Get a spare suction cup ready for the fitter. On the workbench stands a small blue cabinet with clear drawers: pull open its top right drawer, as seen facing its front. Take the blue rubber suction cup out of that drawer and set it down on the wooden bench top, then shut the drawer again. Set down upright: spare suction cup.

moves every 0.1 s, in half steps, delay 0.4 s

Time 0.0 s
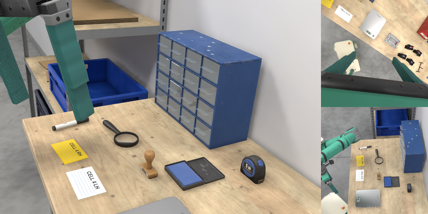C525 R468554356522597504579484441128e462512446

hold
R504504514501500498500
R511508533503502497494
R521516558507504495500
R534522580512506492500
R538522594513508491500
R538518599512508489492e467520577
R541518602513506488500e453510581
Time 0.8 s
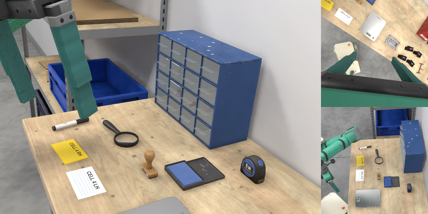C525 R470556363524597506578484440122e462515451

R546520603515506489500e438496581
R547524602515506489500e435498578
R543526603515506489492e443518575
R543528603515508489500e446528572
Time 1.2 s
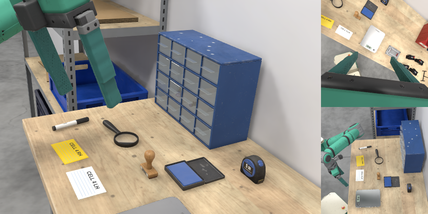C525 R479561384532594514574484434114e455520467

R547526604515508489500e428510570
R547520604513506488500e427510566
R544520605513506488492e435530563
R543520603512508489500e443542559
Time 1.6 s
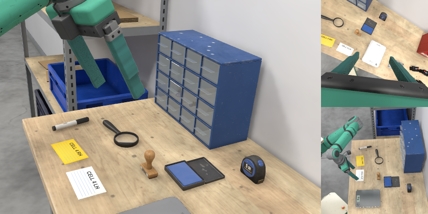C525 R489567406540589521569486429106e442523484

R541520602515508489500
R541520602513506488500
R541520602513506488491
R544520605513508488500
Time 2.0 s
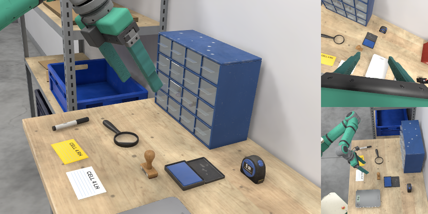C525 R498571429548583527564488424098e428528497

R548522603513508488500e442542537
R548522603513506488500
R547520604513506488487
R546518606513508488500
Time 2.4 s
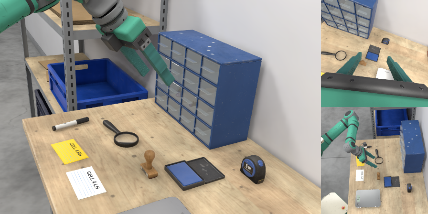C525 R507576451556576532558491419089e415539508

R547518602513508488500
R547520596513506488500
R545520592513506488500
R534518577511506491500
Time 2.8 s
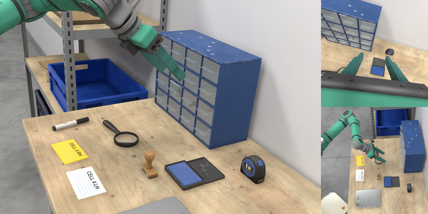C525 R517580474563568536553495416076e404548514

R524512552508504494500
R516506527504502495500
R508502509
hold
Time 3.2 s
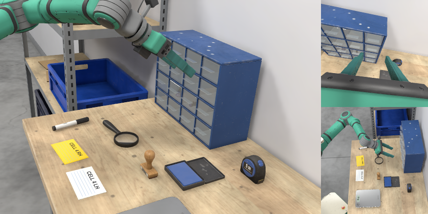C525 R526585494570560539549500413076e396557517

hold
hold
hold
R497498497
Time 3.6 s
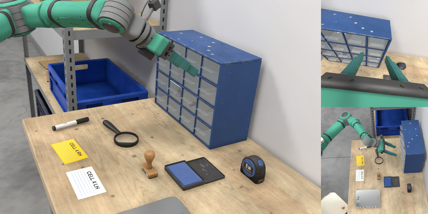C525 R528585497571558539548500412076e395559517

R500498497
hold
hold
hold
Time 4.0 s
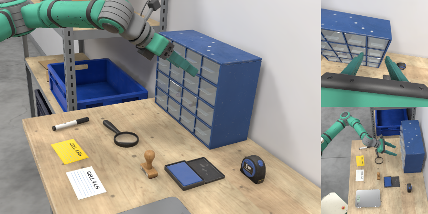C525 R527585497571558539549500413076e394559517

R518510507501502498500
R537518516503502497500
R554524526501502496500
R562522530501502496500e532516493
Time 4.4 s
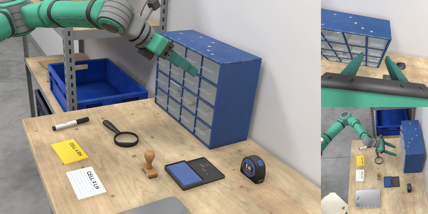C525 R528585497571558539548500412076e395559517

R551516526
R535506517
R516502512
hold
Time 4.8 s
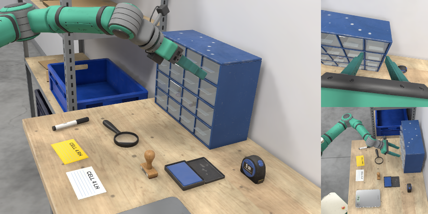C525 R538590502573556539547500412076e400562516

R500498500
R499500502500500500464
hold
hold
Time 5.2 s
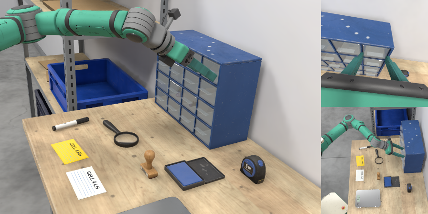C525 R543591504573556539547500412076e403563516

hold
hold
R499500502
hold
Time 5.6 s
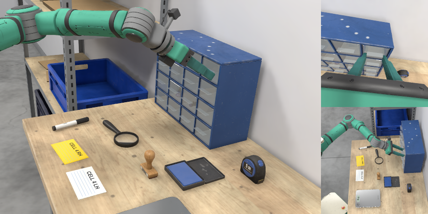C525 R543591504573556538546500411055e403563516

hold
R485498495
R469498487
R453498478499498502500
R441498473
R437498469499500504500
R437498469
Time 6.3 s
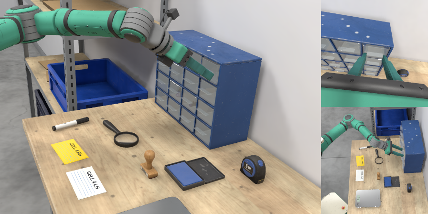C525 R540591502573556539547500411055e401563516

R437498469499500504500
R438498470499500504500
R452498477497500503500
R466498487497500503500
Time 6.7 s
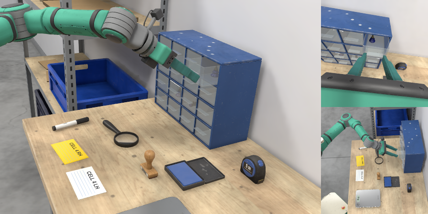C525 R527591496573557538547500412055e394562518

R483498496
hold
R496498502
R497498503
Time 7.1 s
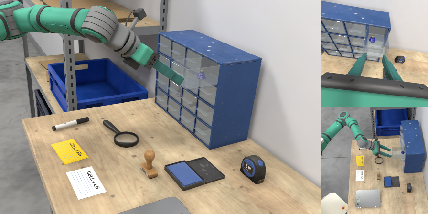C525 R517591490572559538547500412055e388561518

R499498504
R500498506500500500515
hold
R500498503
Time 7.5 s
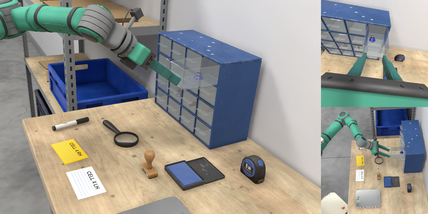C525 R516591489571559538547500412055e388561518

hold
R498498499
R488484495500498500500
R478468492500496500500
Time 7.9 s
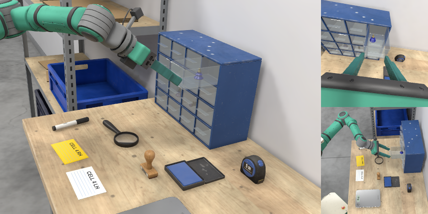C525 R516591490571559538547500412070e387561518

R481454489497484500500
R491448492494472500500
R501448493494466500500
R504454498493464499495
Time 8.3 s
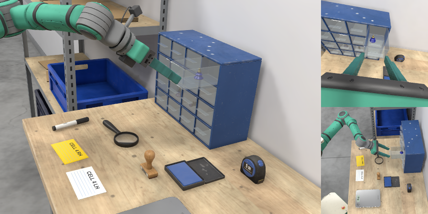C525 R514587489571559538548500412070e387558518

R513468503493462499500
R522480508493462502494
R528490511493462502500
R528496514493462499495e566464467
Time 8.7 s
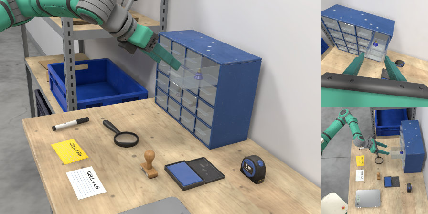C525 R513577488561561551566496425066e399548515

R527500515493464499500e560462465
R526498512494464500495e560464462
R528498514494464500500e562474461
R528496514493462499495e561482460
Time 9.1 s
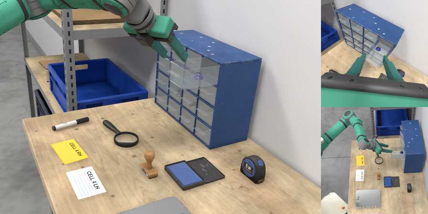C525 R518574490545565562585492447055e414541509

R529498515493462499500e556472456
R529498512494464500495e553470454
R528498511493464499500e556486456
R528498511493464499488e556500456
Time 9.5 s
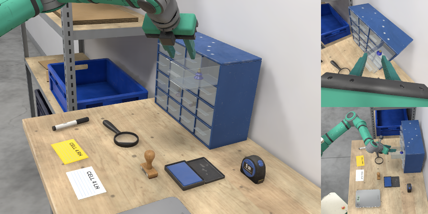C525 R524574493526568568596490473045e427535500

R528500508494464500500e554488449
R528498508496464499500e553486445
R528496508494466498500e552498450
R523498507494470498500e549510453
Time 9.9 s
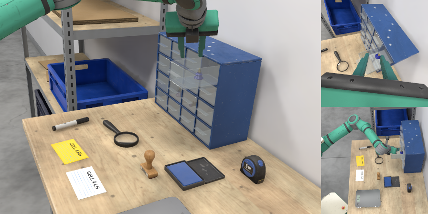C525 R530574496507572569599489501028e440531491

R517500504496476499500e538510462
R511500502498484499500
hold
hold
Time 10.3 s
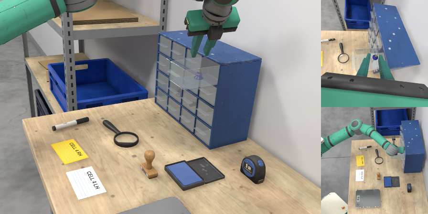C525 R536573497490575565596489527028e451531479

hold
R503500500500500500500
R502502501
R501518508501500498500
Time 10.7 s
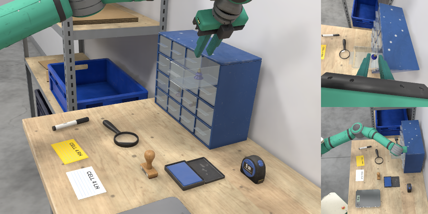C525 R537573497485576564593489534028e455532476

R498534517
R499546523501500496500
R497548524
R497548524
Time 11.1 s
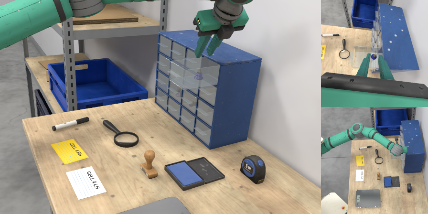C525 R537575498486576564593489534028e455533477

R497540524e490514518
R497530521
R500522516
R501514508
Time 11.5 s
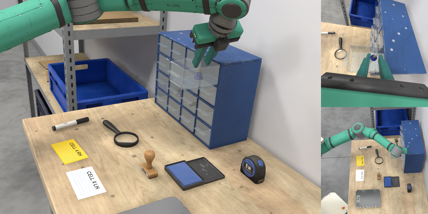C525 R537585503487575564593487534028e453538481

hold
hold
hold
hold
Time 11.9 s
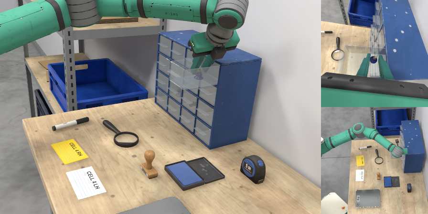C525 R537590507487576564593487534028e452540483

hold
R502498501
hold
R500500503
hold
R500500500
R500500500500500500492
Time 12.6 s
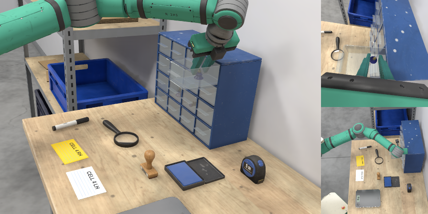C525 R537590507487576564593487534028e452540483

hold
R502502501500500500474
R500502500
R501500498
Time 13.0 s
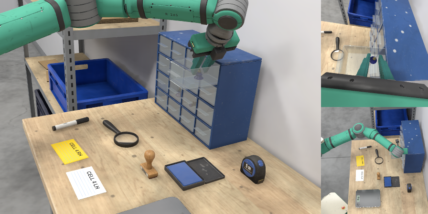C525 R537590507487576564593487534026e452540483

R502490491
R504474483
R505454470
R506442460
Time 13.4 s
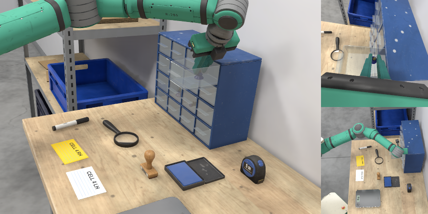C525 R537590507487575564593487534016e452540483

R504436456501500498500
R500436460e507462474
R499450470e504466477
R499466483e503476481
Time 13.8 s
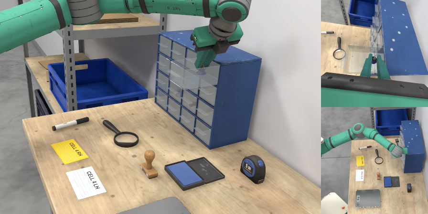C525 R538581501487576564593487534016e454536479

R501484493
hold
R500500500
hold
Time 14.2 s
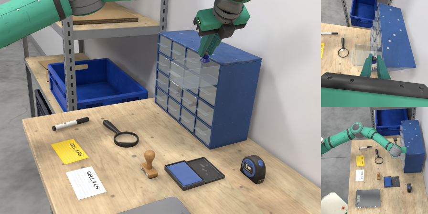C525 R538571494488575565593486534016e455530475

R497500503500502500500
R487500512500508500500
R472498523500514503500
R455498540500524503500
R441498552499532504500
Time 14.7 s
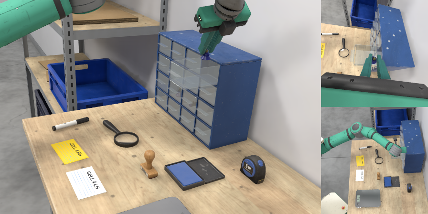C525 R538570494488575565593486534016e455529475

R429498558499536504500e387480582
R429500555500538506500e379480575
R430508556500538506500e379492570
R435518557500538506500e381508564
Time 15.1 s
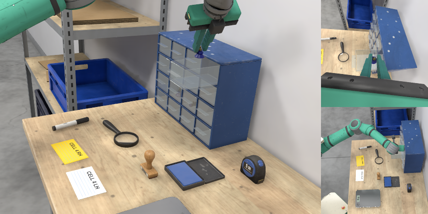C525 R531570500496575567597487520016e441527488

R440526554500538506500e384518558
R447534549500538503500e389524549
R456548541500538503500
R463562537500538506500
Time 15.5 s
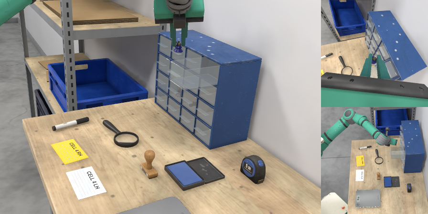C525 R516571512513574566599491492016e415525503

R474576527500538506500
R483590520500538503500e428562528
R498600506500536503500e446566522
R510606498500534503500e466570518
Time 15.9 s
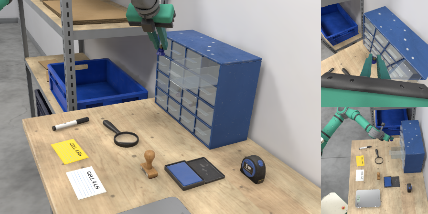C525 R505580522529574561593494464016e392533512

R515612495500534503500e476572516
R513614498500532503500
R510614504500528503500
R509612508502524501500
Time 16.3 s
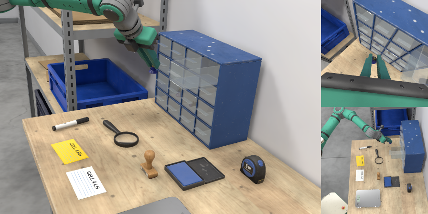C525 R503599526541575551580497440016e381547517

R505610510502518501500
R502604507500512500500
R502584501
R500562500
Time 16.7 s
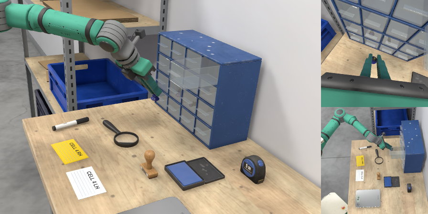C525 R506624525550576541564500423016e377562519

R501540498
R501524498e506508500
R498510499
hold
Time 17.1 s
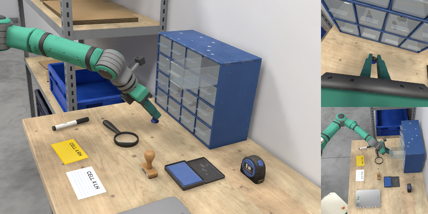C525 R507644527553576538558500419016e376575519

hold
R500512497
R500514497
hold
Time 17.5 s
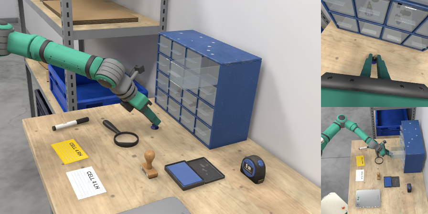C525 R507648527553575538559500419016e376576519

hold
R498510496
R498508496499500504520
hold
R498502499499500502500
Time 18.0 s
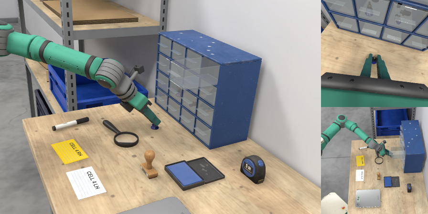C525 R507648527553575538559500419016e376576519

R499498502
R500496500
R495478496
R487456491
R483436480501502498500
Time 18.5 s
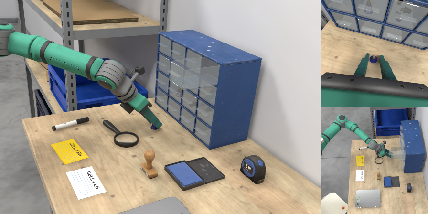C525 R506649526552576538559500419036e376576519

R488422465503502497500
R495414451502504494500
R505410436505506491500
R512410425506508490500
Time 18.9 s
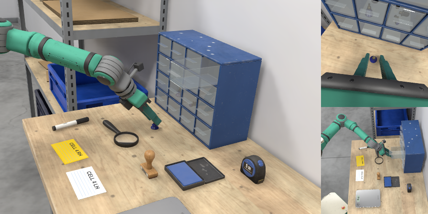C525 R505642525553576538558500419036e374571519

R514410420506508490500
R510414418506508490500
R510416421506508490500
R512420425506508490500
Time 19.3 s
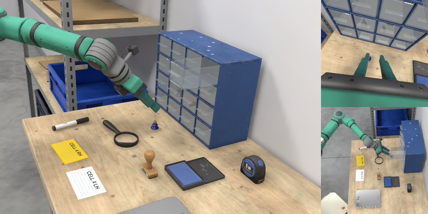C525 R505624513558572538555500417036e373562519

R512426431505508491500
R510444448504506493500
R509464465504504495500
R505482485
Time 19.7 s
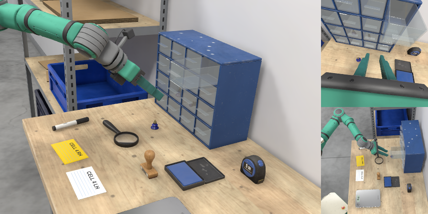C525 R507605496566565538551500414036e378553518

hold
hold
hold
hold
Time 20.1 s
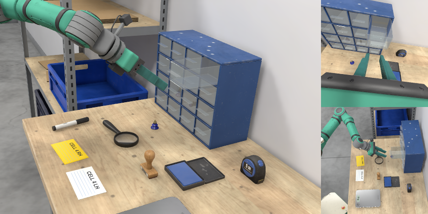C525 R509594486570561538547501412036e382548517

R513500509
R528500516500500497500
R538504520
R541506523501500498500
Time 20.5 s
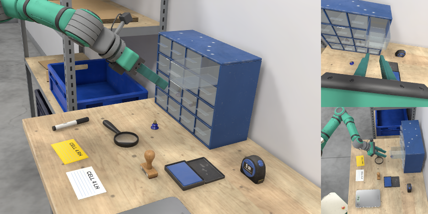C525 R509594486570561538547501412036e382548517

R550504528
R556500533501500496500
R561500537501500496500
R563500534
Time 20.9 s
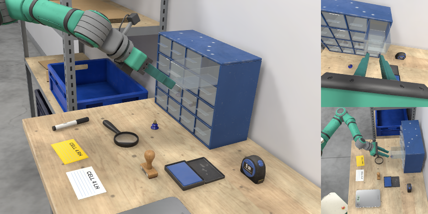C525 R516595490571560538547500412036e386550517

R565500532503500497500
R563502531
R557502526501500496500
R547500522501500496500
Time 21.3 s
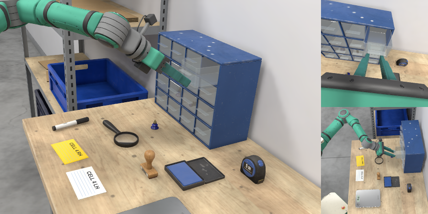C525 R529595498572559538547500412036e394553517

R535500517
R524498512e514498496
R512498505501500498500e505496497
hold
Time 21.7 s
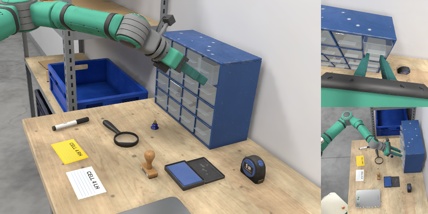C525 R542595503573557539547500412036e402555516

hold
R491496492
R473492479500500500525
R448486468499500502500
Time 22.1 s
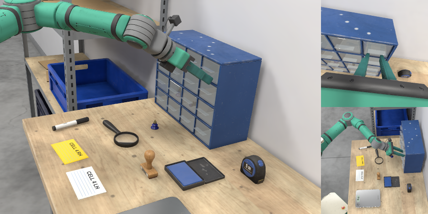C525 R544596505573556539547500412036e403554515

R431476464497500503540
R427464466499500504540
R432458468499500504540
R450464472497500503527
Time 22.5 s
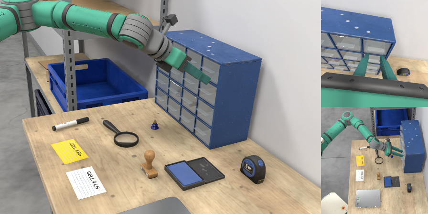C525 R538594501573556539547500412061e399553516

R468472482499500502500
R484486494
R493494499
hold
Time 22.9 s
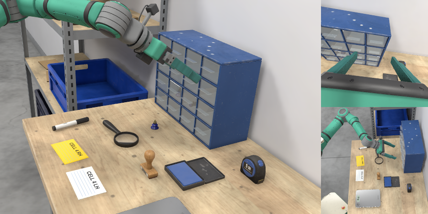C525 R525586494572558538547500412128e390546516

hold
hold
hold
R503500497
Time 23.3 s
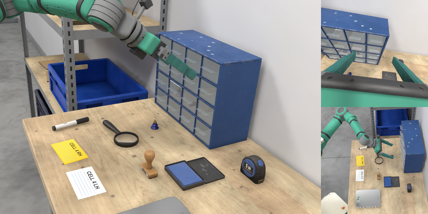C525 R522584493572559538547500412128e389544516

hold
hold
hold
hold
hold
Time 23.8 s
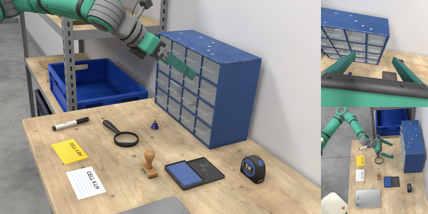C525 R523584493572559538547500412128e389544516

hold
hold
hold
hold
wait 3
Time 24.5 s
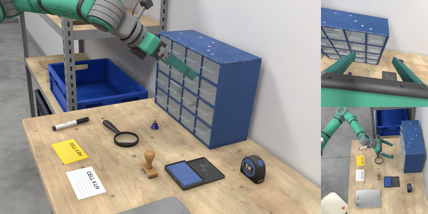C525 R523584493572559538547500412128e389544516

R501500498
hold
R501500498
hold
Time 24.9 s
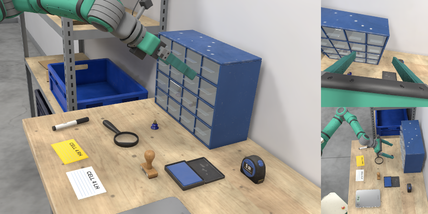C525 R522584493571559538547500412128e389544516

hold
hold
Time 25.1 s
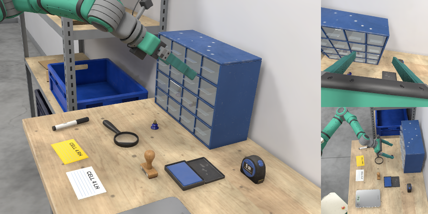C525 R523584493572559538547500412128e389544516

R499500502
hold
hold
hold
R500500500
hold
hold
hold
hold
R499498502
hold
R500500500
hold
hold
hold
hold
hold
hold
hold
hold
hold
hold
hold
hold
hold
hold
hold
hold
hold
hold
R500500500
hold
R499500502
hold
hold
hold
R501500498
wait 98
done
